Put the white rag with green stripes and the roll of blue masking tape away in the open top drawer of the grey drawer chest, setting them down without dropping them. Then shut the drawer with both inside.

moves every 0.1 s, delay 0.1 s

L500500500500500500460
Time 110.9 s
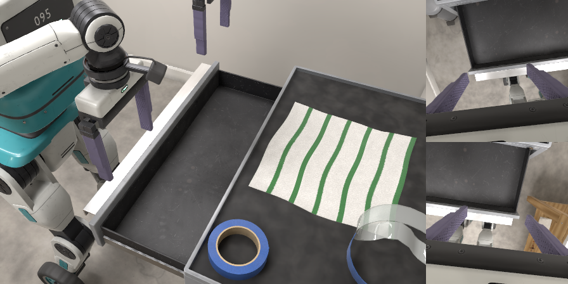C547 R462641380500600500457500410128e398586343 L504639473500600500457500410128e480583543

L506502492499500498460
L515504480498501495460
L524506468497501493500
L531507459495501491460
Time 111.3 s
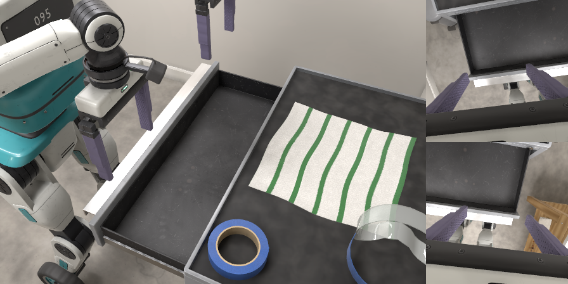C547 R462641380500600500457500410128e398586343 L508640467504600498457500410115e481583540

L533508455495501490465e508499470
L534508454495501489500e507499468
L535508454494501488500e506501468
L535508454494502489500
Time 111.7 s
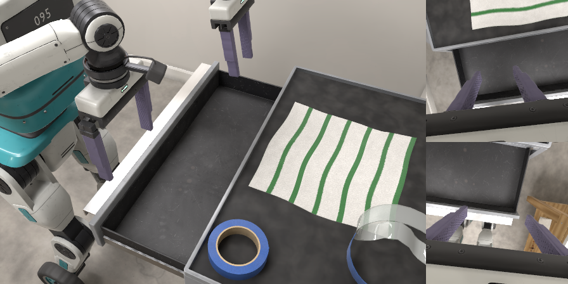C547 R462641380500600500457500410128e398586343 L522644447518598491455500410070e485583526

L535507455494502489500
L535507454494501488500
L534507454494501488500
L534507454494501489500e500510463
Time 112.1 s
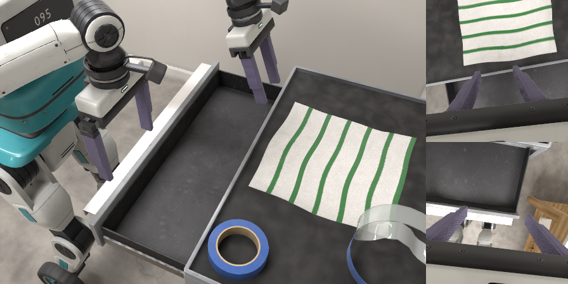C547 R462641380500600500457500410128e398586343 L537647427533593482453500411070e487586511

L531506459495501490500
L525504468496501491500
L515502480497501494500
L507500492
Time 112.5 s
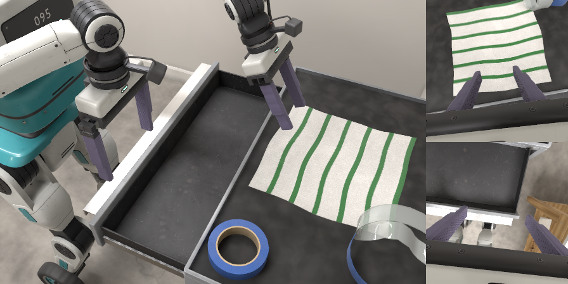C547 R462641380500600500457500410128e398586343 L548650411544587476452500412070e486591495

L502499499
hold
hold
L504505499
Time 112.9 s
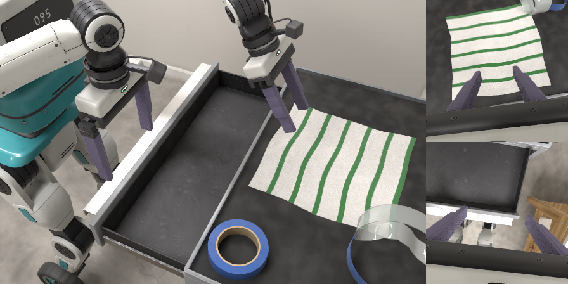C547 R462641380500600500457500410128e398586343 L549650410545586475452500412070e486592494

L510513497
L516523493
L521530491
L521533491
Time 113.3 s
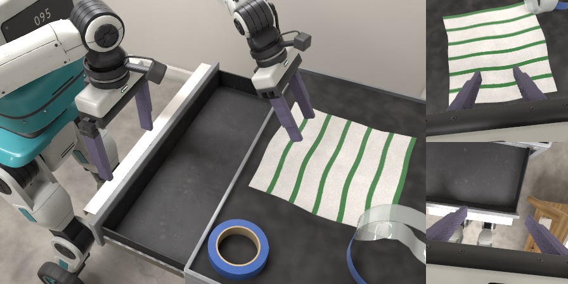C547 R462641380500600500457500410128e398586343 L554657408545586475452500412070e486597490

L519532492
L513527495
L506521497
L502512499
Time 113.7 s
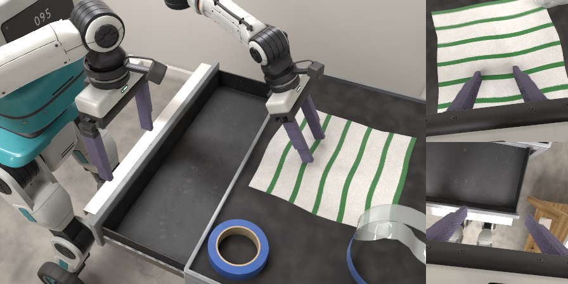C547 R462641380500600500457500410128e398586343 L561670405544586475452500412070e483608480

L500506500
hold
hold
L500506500500500501490
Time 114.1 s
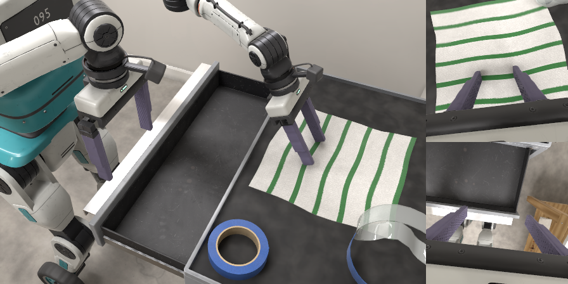C547 R462641380500600500457500410128e398586343 L561670405546585475452500412070e483609479

L500506500500500501490
L500506500500500500490
L499506500500500501490
L499506500501500501490
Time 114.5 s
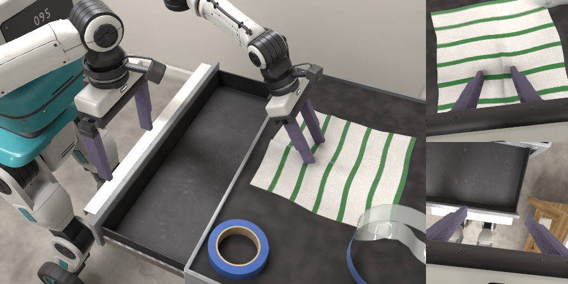C547 R462641380500600500457500410128e398586343 L561670405546585475452500412060e484609480

L499506500501500501490
hold
L499506501500500501490
L499506501501500501490
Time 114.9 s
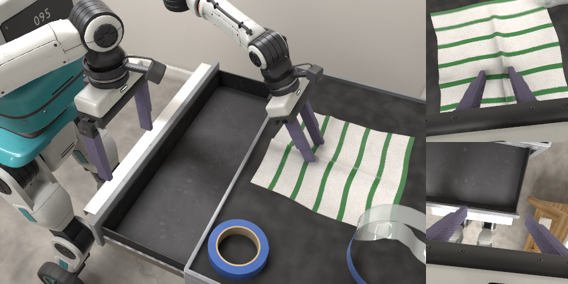C547 R462641380500600500457500410128e398586343 L561670404546585475452500412042e483609480

L499506501501500501490
L499506500500500501490
L499506501500500501490
L499506501501500501490
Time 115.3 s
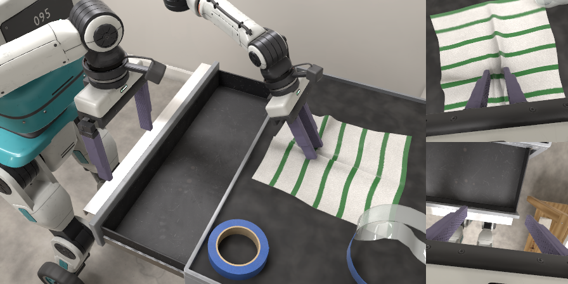C547 R462641380500600500457500410128e398586343 L561670404546585474452500412022e484609480

L499506500501500501490
L499506500501500501490
L499506501500500501494
L499506501500500501495
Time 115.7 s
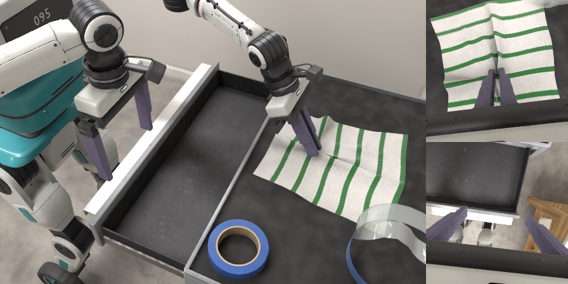C547 R462641380500600500457500410128e398586343 L561670404546585475451500413006e483609479

hold
hold
hold
hold
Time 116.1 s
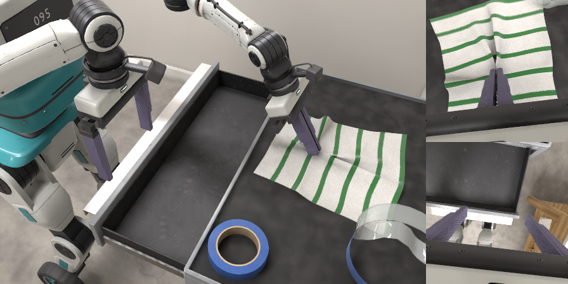C547 R462641380500600500457500410128e398586343 L561670404546585474451500413003e484609480

hold
hold
hold
hold
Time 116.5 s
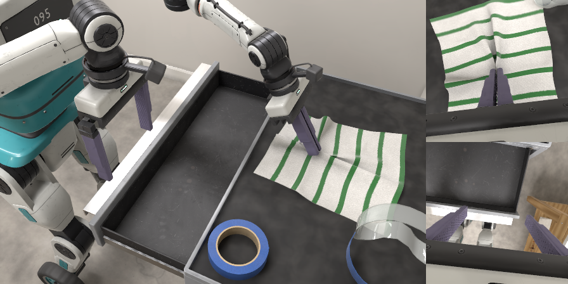C547 R462641380500600500457500410128e398586343 L561670404546585474451500413003e484609480

hold
hold
hold
hold
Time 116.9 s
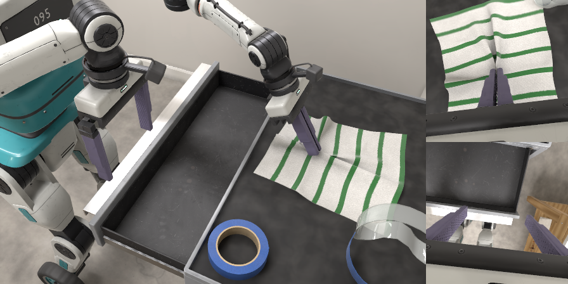C547 R462641380500600500457500410128e398586343 L561670404546585474451500413003e484609480

hold
hold
hold
hold
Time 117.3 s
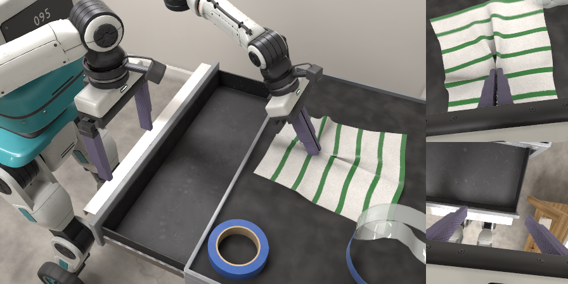C547 R462641380500600500457500410128e398586343 L561670404546585474451500413003e484609480

hold
hold
hold
hold
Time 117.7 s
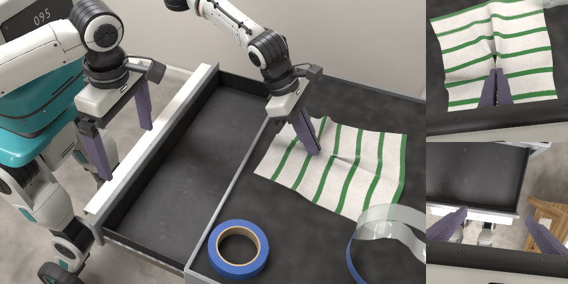C547 R462641380500600500457500410128e398586343 L561670404546585474451500413003e484609480

hold
hold
hold
hold
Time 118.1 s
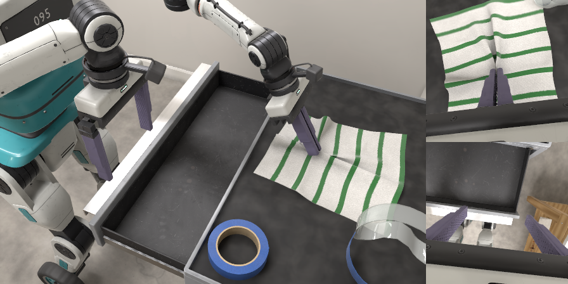C547 R462641380500600500457500410128e398586343 L561670404546585474451500413003e484609480

hold
hold
hold
hold
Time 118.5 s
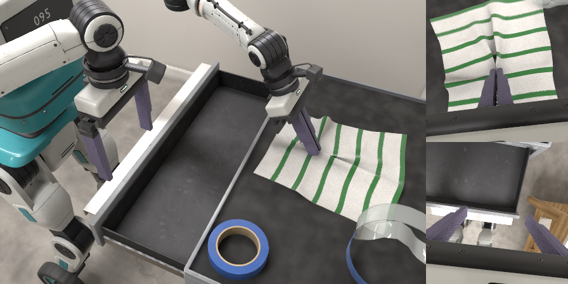C547 R462641380500600500457500410128e398586343 L561670404546585474451500413003e484609480

hold
hold
hold
hold
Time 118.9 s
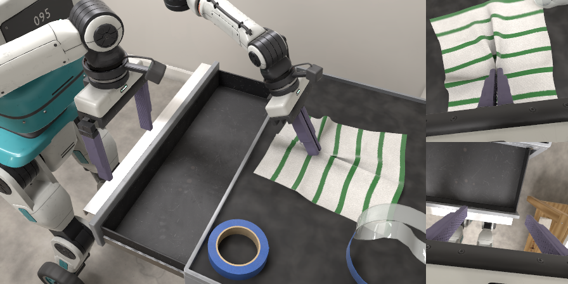C547 R462641380500600500457500410128e398586343 L561670404546585474451500413003e484609480

hold
hold
hold
L500505501
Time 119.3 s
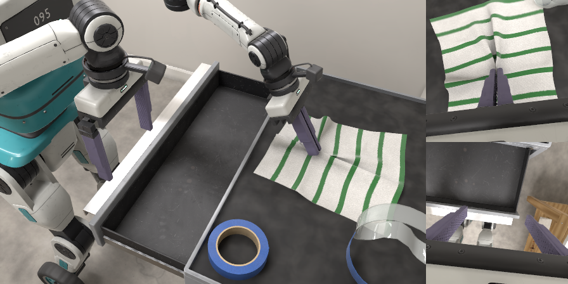C547 R462641380500600500457500410128e398586343 L561670404546585474451500413003e484609480

hold
hold
hold
L499504501
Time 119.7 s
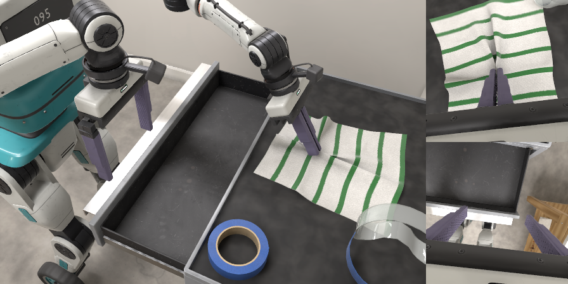C547 R462641380500600500457500410128e398586343 L561670404546585474451500413003e484609480

hold
hold
hold
L498502502
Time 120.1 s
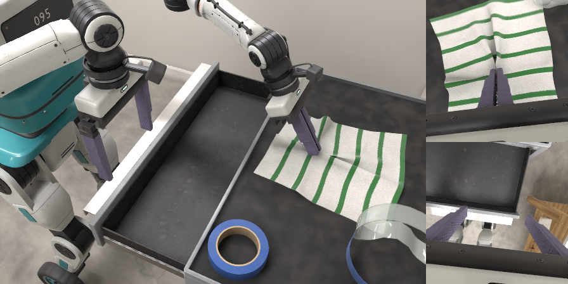C547 R462641380500600500457500410128e398586343 L561670404546585474451500413003e484609480

L493495503e503488509
L488489505
L483487506
L481491506
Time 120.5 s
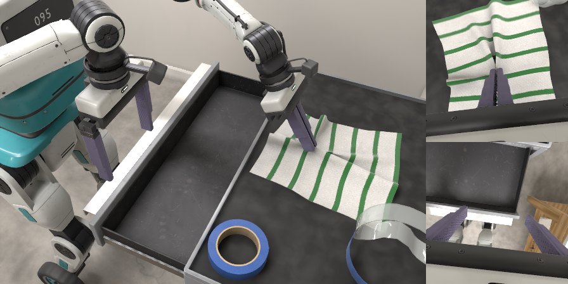C547 R462641380500600500457500410128e398586343 L558667406545585475452500412003e485605484

L488496504
hold
hold
hold
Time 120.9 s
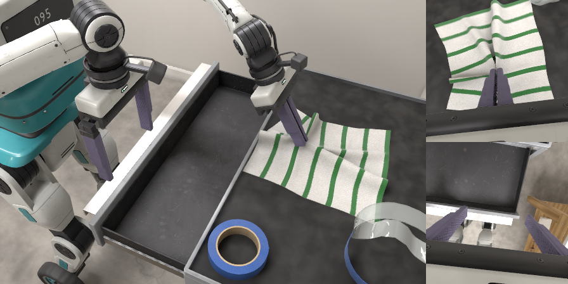C547 R462641380500600500457500410128e398586343 L554666407545585475452500412003e487601490

hold
L498486503501499501500
L495470507501499502500
L491458512501499502500
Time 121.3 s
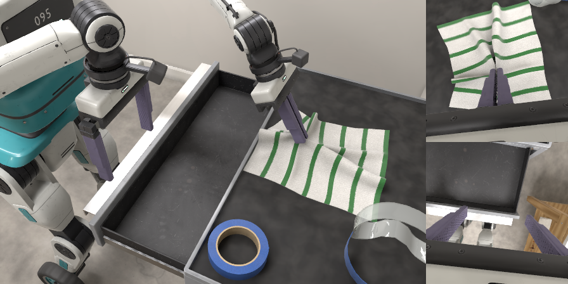C547 R462641380500600500457500410128e398586343 L553662408545586476452500412003e487600490

L488454518501499503500
L484454523502499504500e496471520
L481457527502499504500e495471524
L478462532502499504500
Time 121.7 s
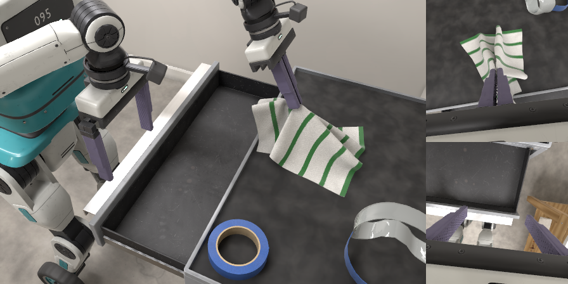C547 R462641380500600500457500410128e398586343 L547642417541588478454500411003e486589497

L475467536502499504500
L473472539502499504500
L472476541502499504500
L471477542502499504500e491486539
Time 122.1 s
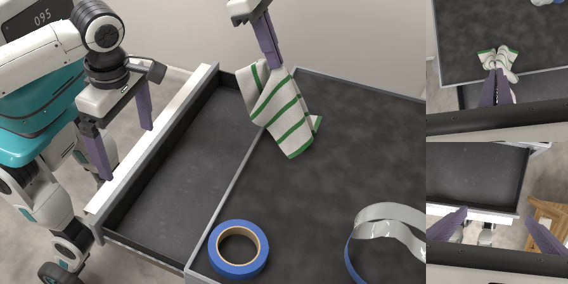C547 R462641380500600500457500410128e398586343 L536628433537591481455500411003e484580512

L471478542502499504500e488486537
L471478542502498504500
L472479540502498504500
L476482534502499504500
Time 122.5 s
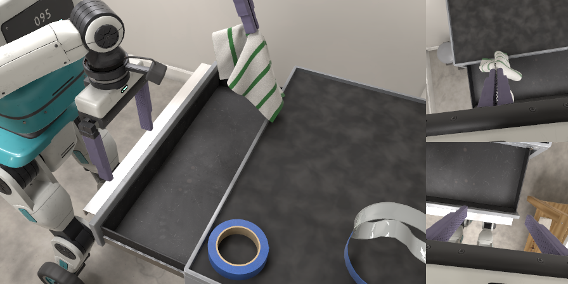C547 R462641380500600500457500410128e398586343 L524618451534593483457500410003e480575530

L482486526
L490493514
hold
L500501500501500501500
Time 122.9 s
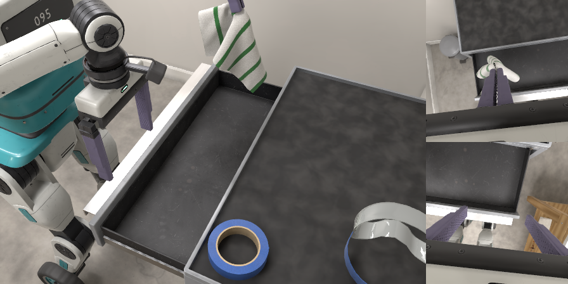C547 R462641380500600500457500410128e398586343 L518613460532594484457500410003e477574539

hold
hold
hold
hold
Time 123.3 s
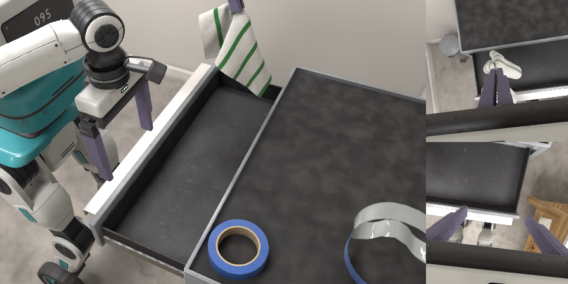C547 R462641380500600500457500410128e398586343 L518613460531594485457500410003e477574538

hold
hold
hold
L500514500
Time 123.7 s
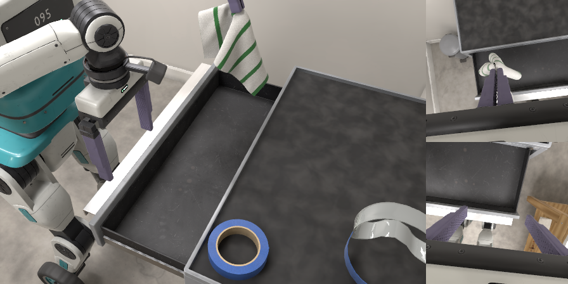C547 R462641380500600500457500410128e398586343 L518613460531594485457500410003e477574538

L500530500e503509507
L501542500e504513509
L500549499e506517508
L499552497e508518505
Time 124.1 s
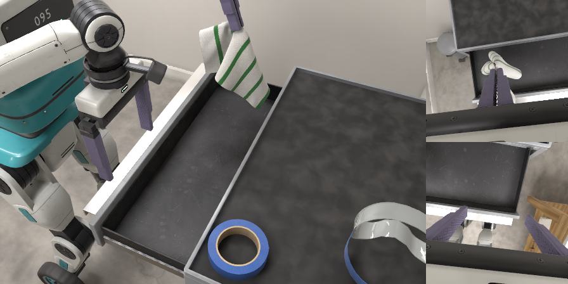C547 R462641380500600500457500410128e398586343 L518627460531594485457500410003e478578541

L498552493e509517499
L496550486e510514492
L493547480e511512484
L491544473e512510477
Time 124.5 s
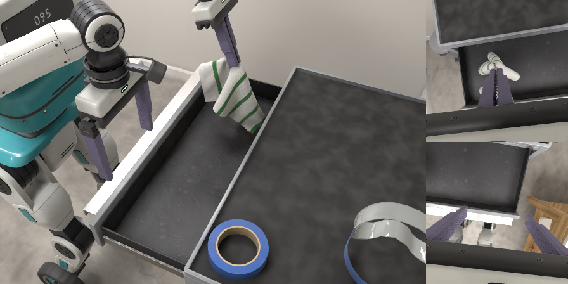C547 R462641380500600500457500410128e398586343 L516650456531594486457500410003e482585540

L489542469
L489539467
L489539467
L489539466
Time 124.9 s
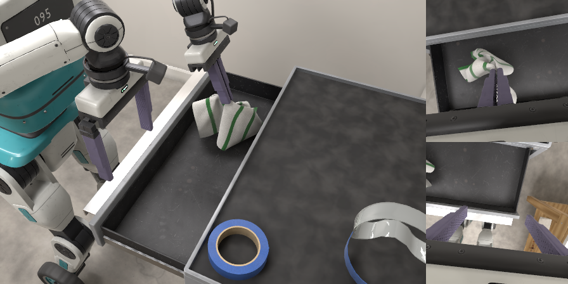C547 R462641380500600500457500410128e398586343 L512668442531594486457500410003e487590528

L489539467e506513462
L491537473
L494534479
L496529486
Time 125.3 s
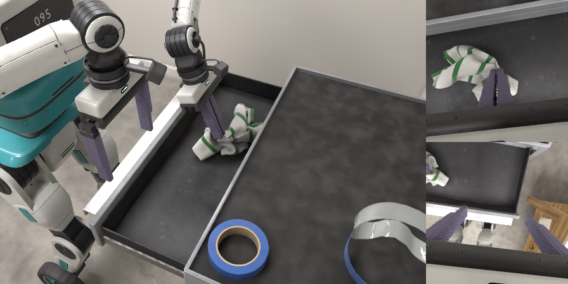C547 R462641380500600500457500410128e398586343 L507685429531594486457500410003e490596511

L498523491
L499512496
hold
L500500500
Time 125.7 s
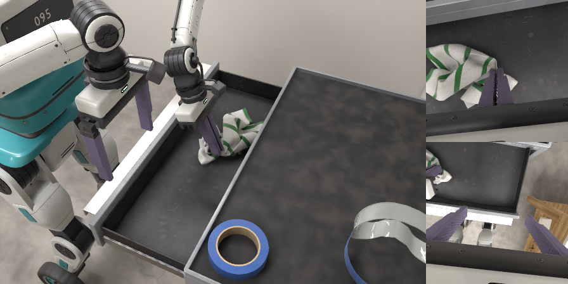C547 R462641380500600500457500410128e398586343 L506693426531594485457500410003e491602505

L500500500
hold
hold
R500500500500500500460 L500500500500500500540
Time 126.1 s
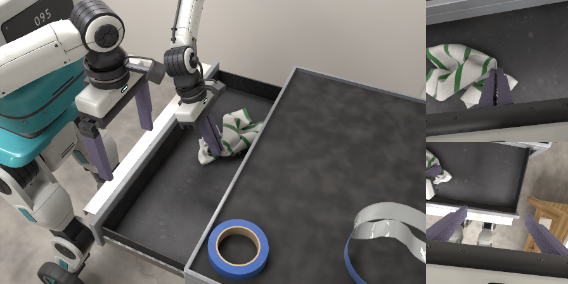C547 R462641380500600500457500410128e398586343 L506693426531594485457500410003e491603505

R500500500500500500460 L500500500500500500540
R500500500500500500460 L500500500500500500540
L500500500500500500540
R500500500500500500460 L500500500500500500540
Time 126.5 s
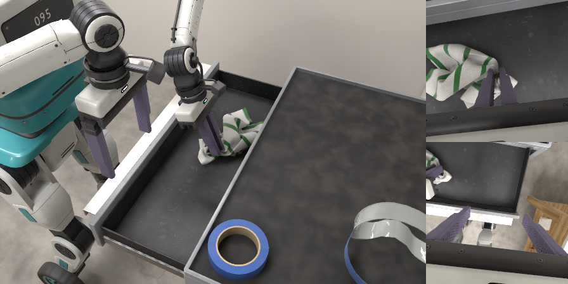C547 R462641380500600500457500410105e398586343 L506693426531594485457500410022e491603505

R500500500500500500460 L500500500500500500521
hold
hold
R504501498 L500496500
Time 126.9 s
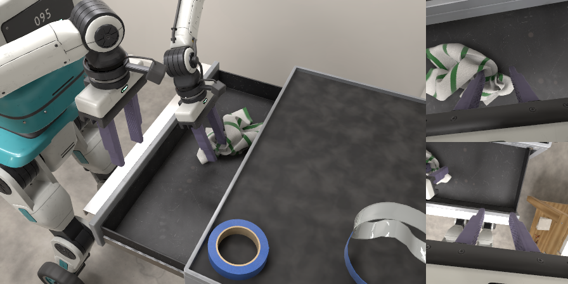C547 R462641380500600500457500410054e398586343 L506693426531594485457500410054e491603505

R517504493499499498500 L500484500
R531508487498499496500 L500470500
R542511481498499494500 L500458500e496477506
R548513478497499493500 L500452502e494473508
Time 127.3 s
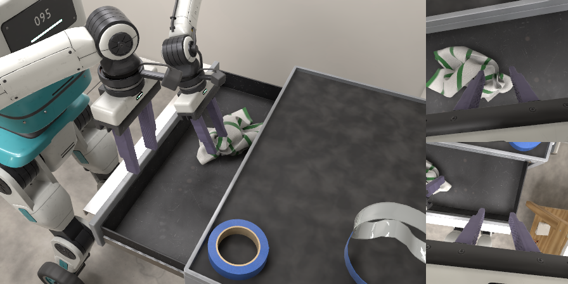C547 R472644376504600498458500409054e401587344 L506684426531594485457500410054e490599507

R551513477497498493500 L499450507e494476513
R552513477497498493500 L499452514e494479520
R552512477496499492500 L498457524e493480527
R548512478496499492500 L496464533e492484534
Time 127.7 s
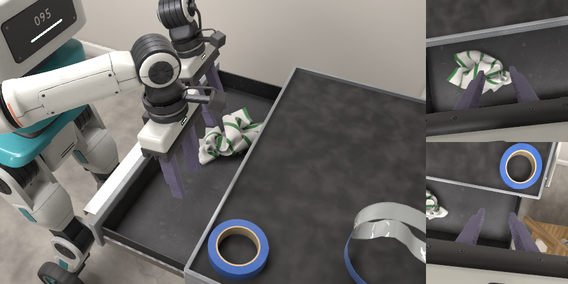C547 R494649365513599495460500408054e411591350 L506662430531594485457500410054e488588513

R540510482497499494500 L496472540e491490541
R530507487498499495500 L496480545e490496545
R516503493 L495485549e488501546
L495488550e485504548
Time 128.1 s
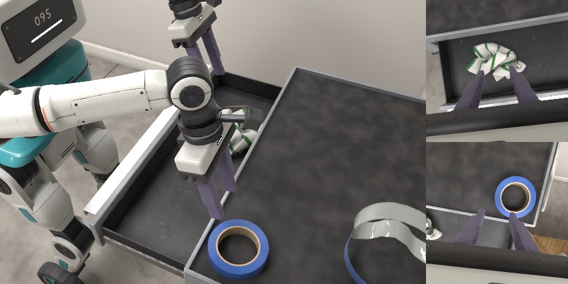C547 R509653358520598492461500408054e420596357 L504651449531594485457500410054e484584531

L494490550
R500499500 L495491550
L495490550
L495491548
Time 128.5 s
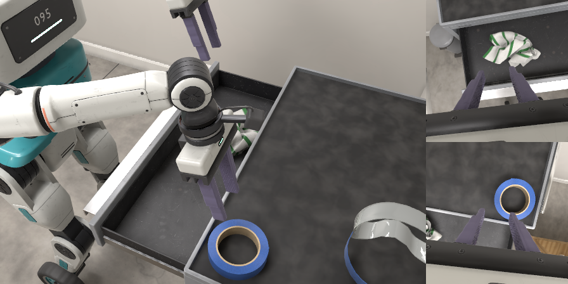C547 R509653358521597491462500408054e421596357 L502646471531594484457499410054e477587553

L496493539
L498495527
L499498513
hold
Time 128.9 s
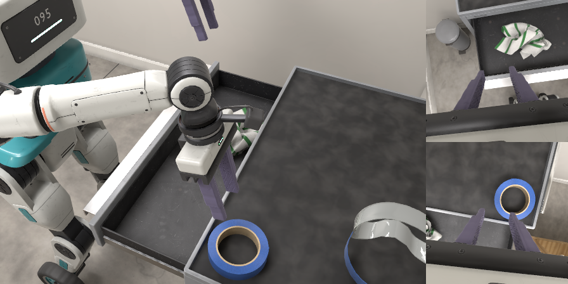C547 R509653358521597491462500408054e421596357 L501643485531594484457499410054e468595568

hold
hold
hold
R510509497
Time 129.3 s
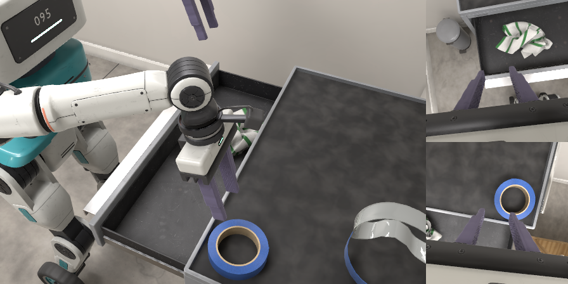C547 R509653358521597491462500408054e421596357 L501643485531594485457500410054e468595568

R520519493499500499500
R523528492
R519531493
R513529495500500499500 L500500501
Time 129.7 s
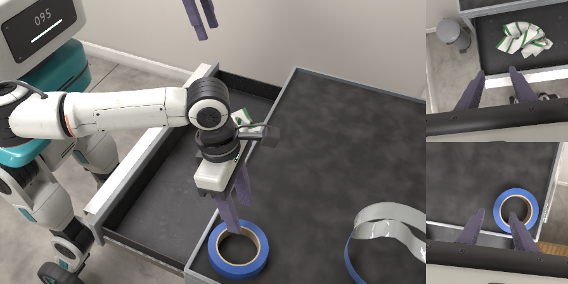C547 R517662355521597491462500408054e426601363 L501643485531594485457500410054e468595568

R508524497
R504514499 L500500500
R501504500499500499500
hold
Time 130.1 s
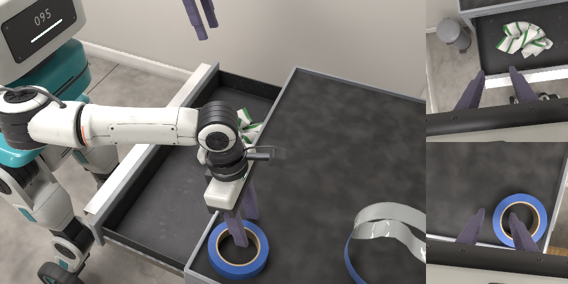C547 R520671354522597491462500408054e430607368 L501643486531594485457500410054e468595568

hold
R500500500500500500460
R500500500500500500460
R500500500500500500460
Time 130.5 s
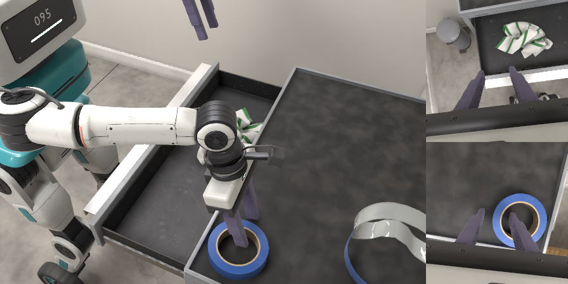C547 R520671354522597490462500408054e429607367 L501643486531594485457500410054e468595568

hold
R500500500
R500500500500500500463
hold
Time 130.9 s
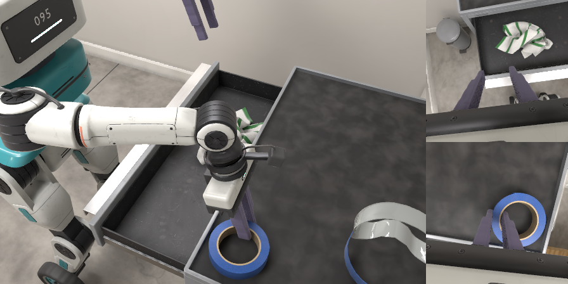C547 R520671354522597490462500408018e429607367 L501643486531594485457500410054e468595568

hold
R499498500
R498486501
R495473504
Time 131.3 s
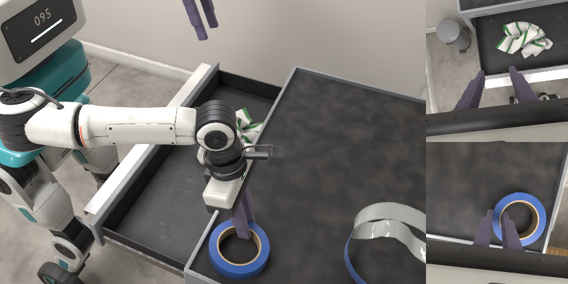C547 R519670354522597490462500408018e429606366 L501643486531594485457500410054e468595568

R487465511
R478466518
R469478525
R462492531
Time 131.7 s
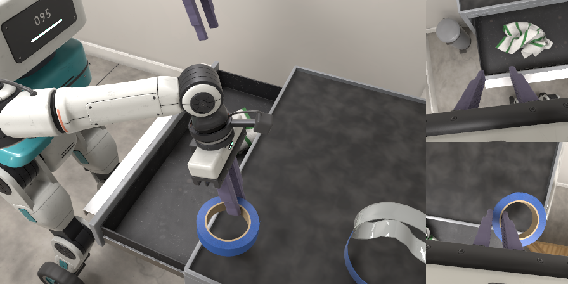C547 R512656360523597490461500408018e424598360 L501643486531594485457500410054e468595568

R459499533e475488477
R459500533
R459502533
R461506533
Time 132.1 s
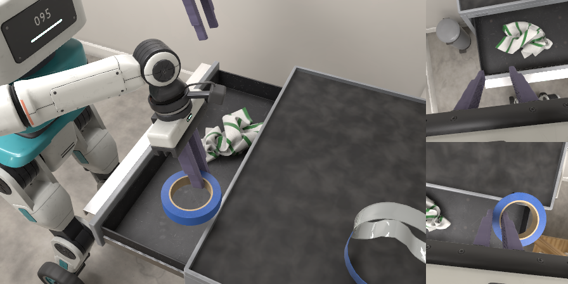C547 R495655374523597490462500408018e412593350 L501643486531594485457500410054e468595568

R468520527
R477534519
R488537510
R496529504
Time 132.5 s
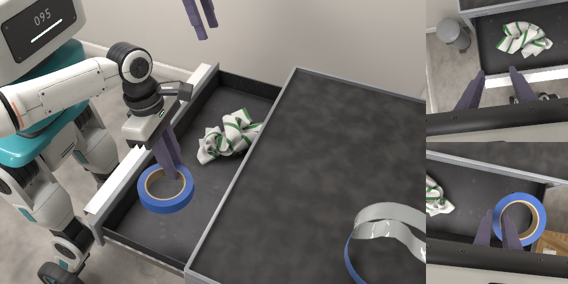C547 R483665385523597490462500408018e408594346 L501643486531594485457500410054e468595568

R499516501
hold
hold
hold
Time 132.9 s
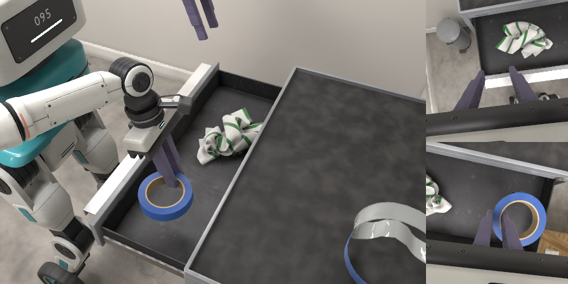C547 R483671385523597491462500408018e409598345 L501643486531594485457500410054e468595568

R500512500
R500527500e503509500
R500539500e504514500
R500543500
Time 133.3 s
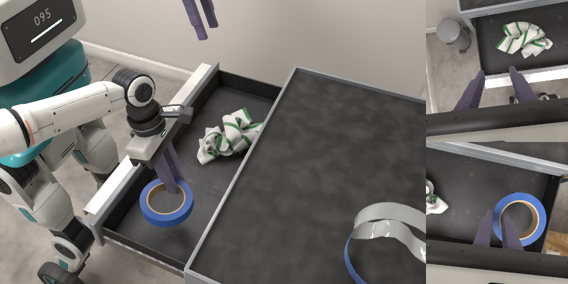C547 R483679385522597491462500408018e409600345 L501643486531594485457500410054e468595568

R500539500
R500531500
R500522500
R499515500
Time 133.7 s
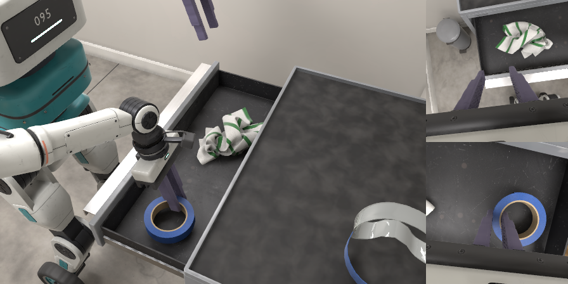C547 R483695385522597491462500408018e412608346 L501643486531594485457500410054e468595568

R499507500
R500502500
hold
hold
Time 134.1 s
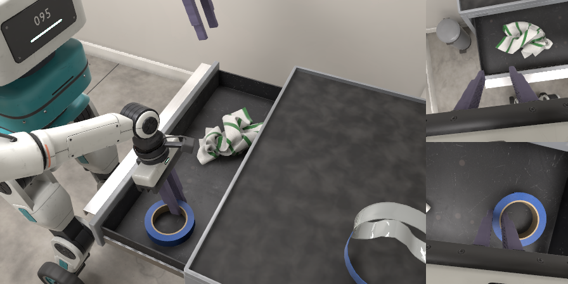C547 R483698385522597490462500408018e412610346 L501643486531594485457500410054e468595568

R500502500500500500536
hold
hold
hold
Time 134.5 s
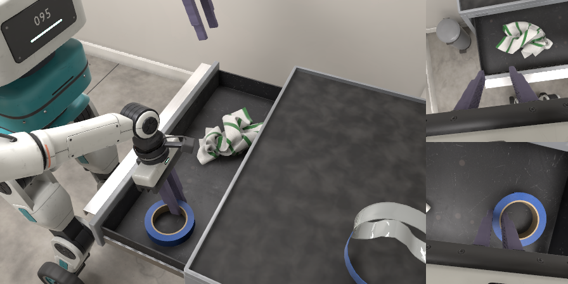C547 R483698385522597490462500408027e412610346 L501643486531594485457500410054e468595568

hold
hold
R500492500
R499480501
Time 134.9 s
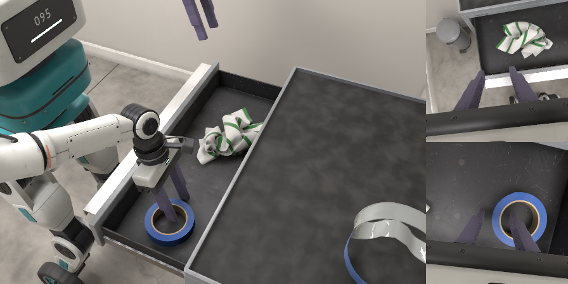C547 R483698385522597490462500408054e412610346 L501643486531594485457500410054e468595568

R499467501
R498457501
R495452504500500501500
R489454509501501502500e494474501
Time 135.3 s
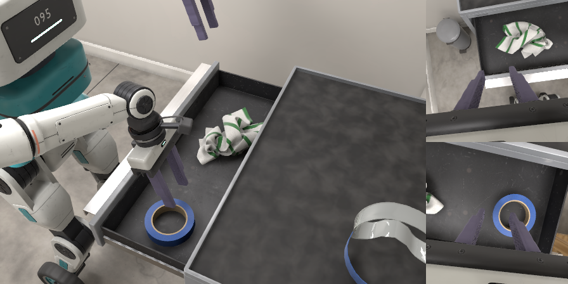C547 R482682386523597490462500408054e410604345 L501643486531594485457500410054e468595568

R480463517
R471476525500501502500
R464489530500501502500
R462497533501501502500
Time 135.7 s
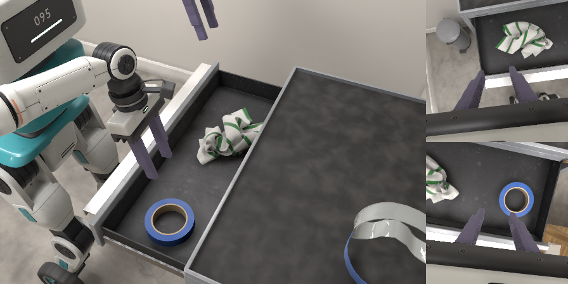C547 R472668395520597491460500408054e408594346 L501643486531594485457500410054e468595568

R462500534501501502500
R461501534501502503500e507491509
R462503533e509491511
R463508532501501502500e513496513
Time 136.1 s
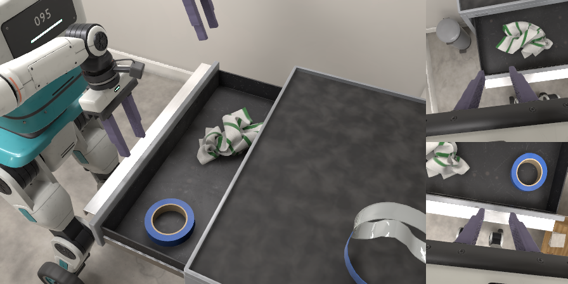C547 R455668410518598491458500409054e409591348 L501643486531594485457500410054e468595568

R471520525501501502500e515504512
R483536515501501502500e516515509
R494541507
R499535502
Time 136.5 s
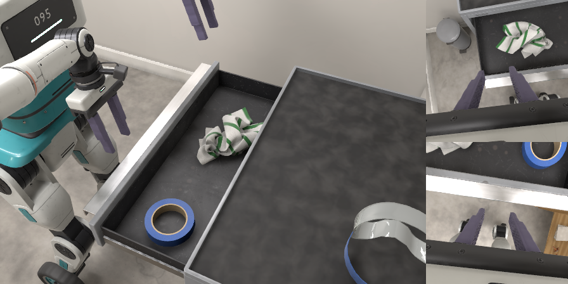C547 R445679419516598492457500410054e416592354 L501643486531594485457500410054e468595568

R501522500
R501509499
R500502500
hold
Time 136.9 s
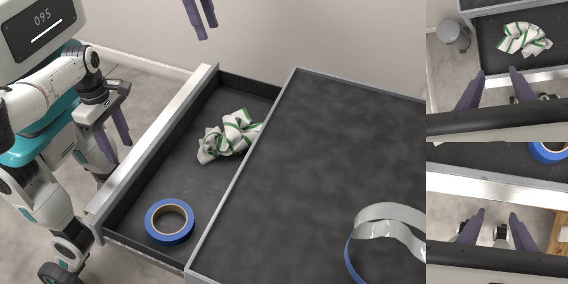C547 R445687419516598492457500410054e419599354 L501643486531594485457500410054e468595568

hold
R509500496
R519500491
R528500487
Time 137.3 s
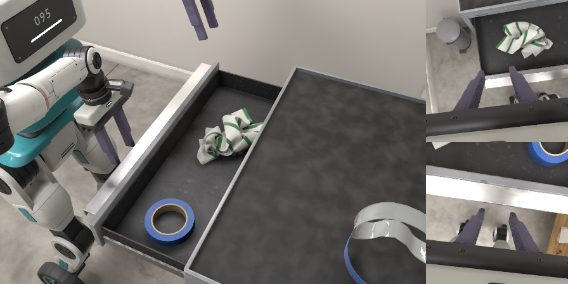C547 R448687418516598492457500410054e418599354 L501643486531594485457500410054e468595568

R535500485
R545499480
R547499479
R547499479
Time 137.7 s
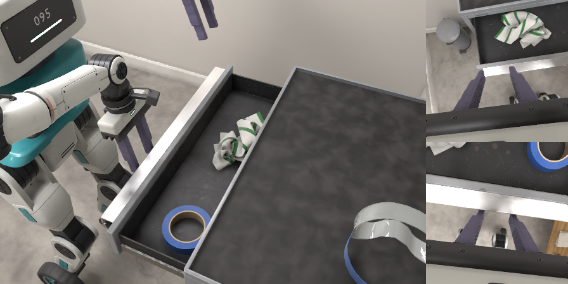C547 R462687411514599493457500410054e417600352 L501643486531594485457500410054e468595568

R546499479e505502505
R546499479e507500508
R546499480e509503510
R546499480
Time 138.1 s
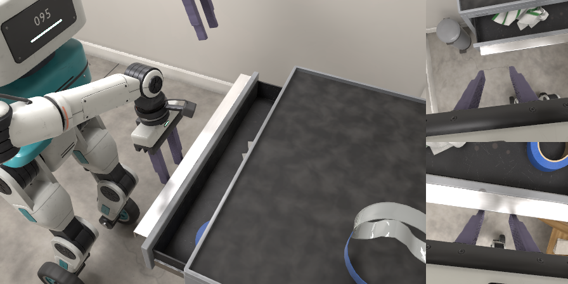C547 R481687402514599493457500410054e420602355 L501643486531594485457500410054e468595568

R544499481
R538499483
R530498487
R523499490
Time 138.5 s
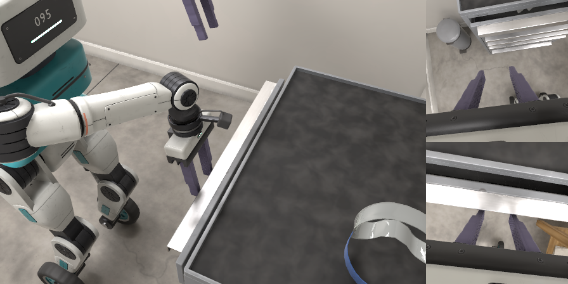C547 R498687394515599493457500410054e425606360 L501643486531594485457500410054e468595568

R518499492
R510499496
hold
hold
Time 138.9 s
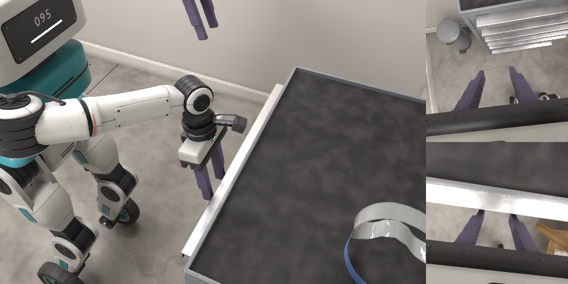C547 R504687392515599493457500410054e427607363 L501643486531594485457500410054e468595568

hold
R491497504
R480493509
R472485512
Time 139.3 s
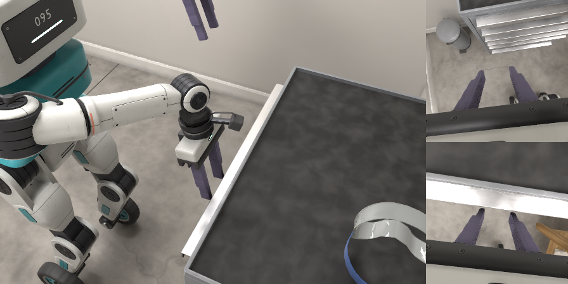C547 R501686393516598492457500410054e427607362 L501643486531594485457500410054e468595568

R470476513
R474467512
R479463510
R484468507
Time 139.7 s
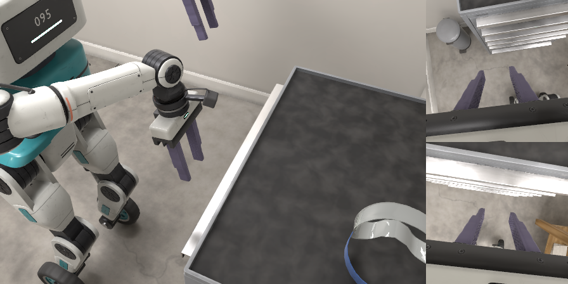C547 R490674398517598492457500410054e421599357 L501643486531594485457500410054e468595568

R489477504
R495488502
hold
R500500501
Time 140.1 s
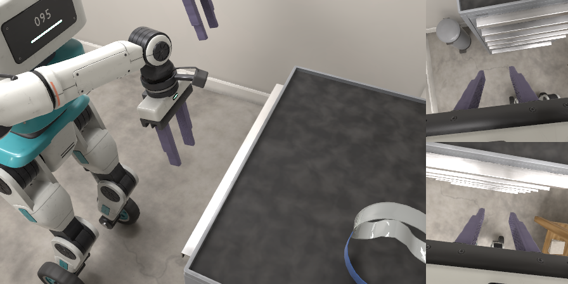C547 R486666400516598492457500410054e418594356 L501643486531594485457500410054e468595568

hold
hold
hold
hold
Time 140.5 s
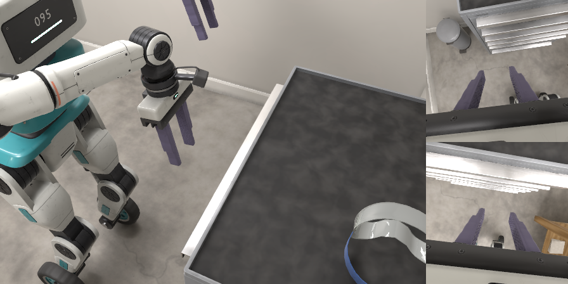C547 R486666400516598492457500410054e419594356 L501643486531594485457500410054e468595568

hold
hold
hold
hold
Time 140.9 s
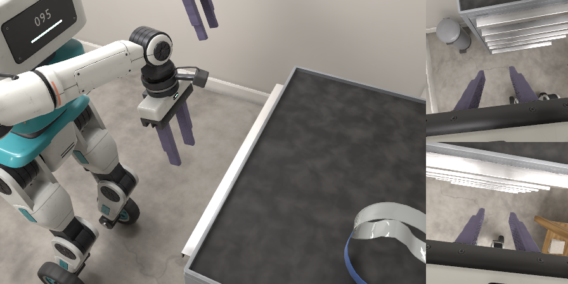C547 R486666400516598492457500410054e419594356 L501643486531594485457500410054e468595568

hold
hold
hold
hold
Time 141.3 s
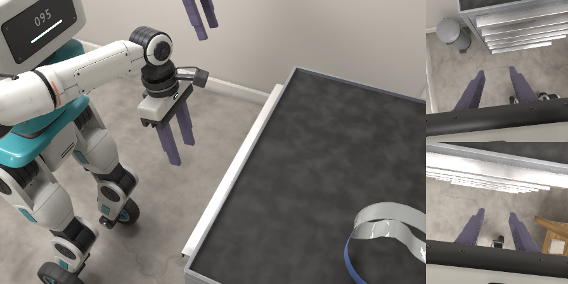C547 R486666400516598492457500410054e419594356 L501643486531594485457500410054e468595568

hold
hold
hold
hold
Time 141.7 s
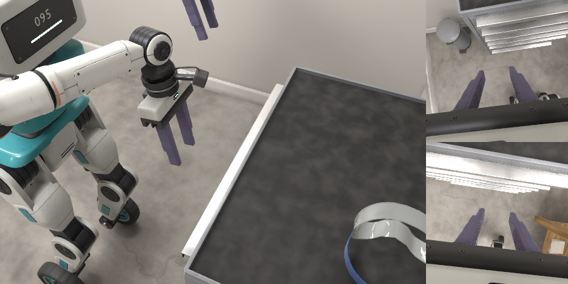C547 R486666400516598492457500410054e419594356 L501643486531594485457500410054e468595568

done
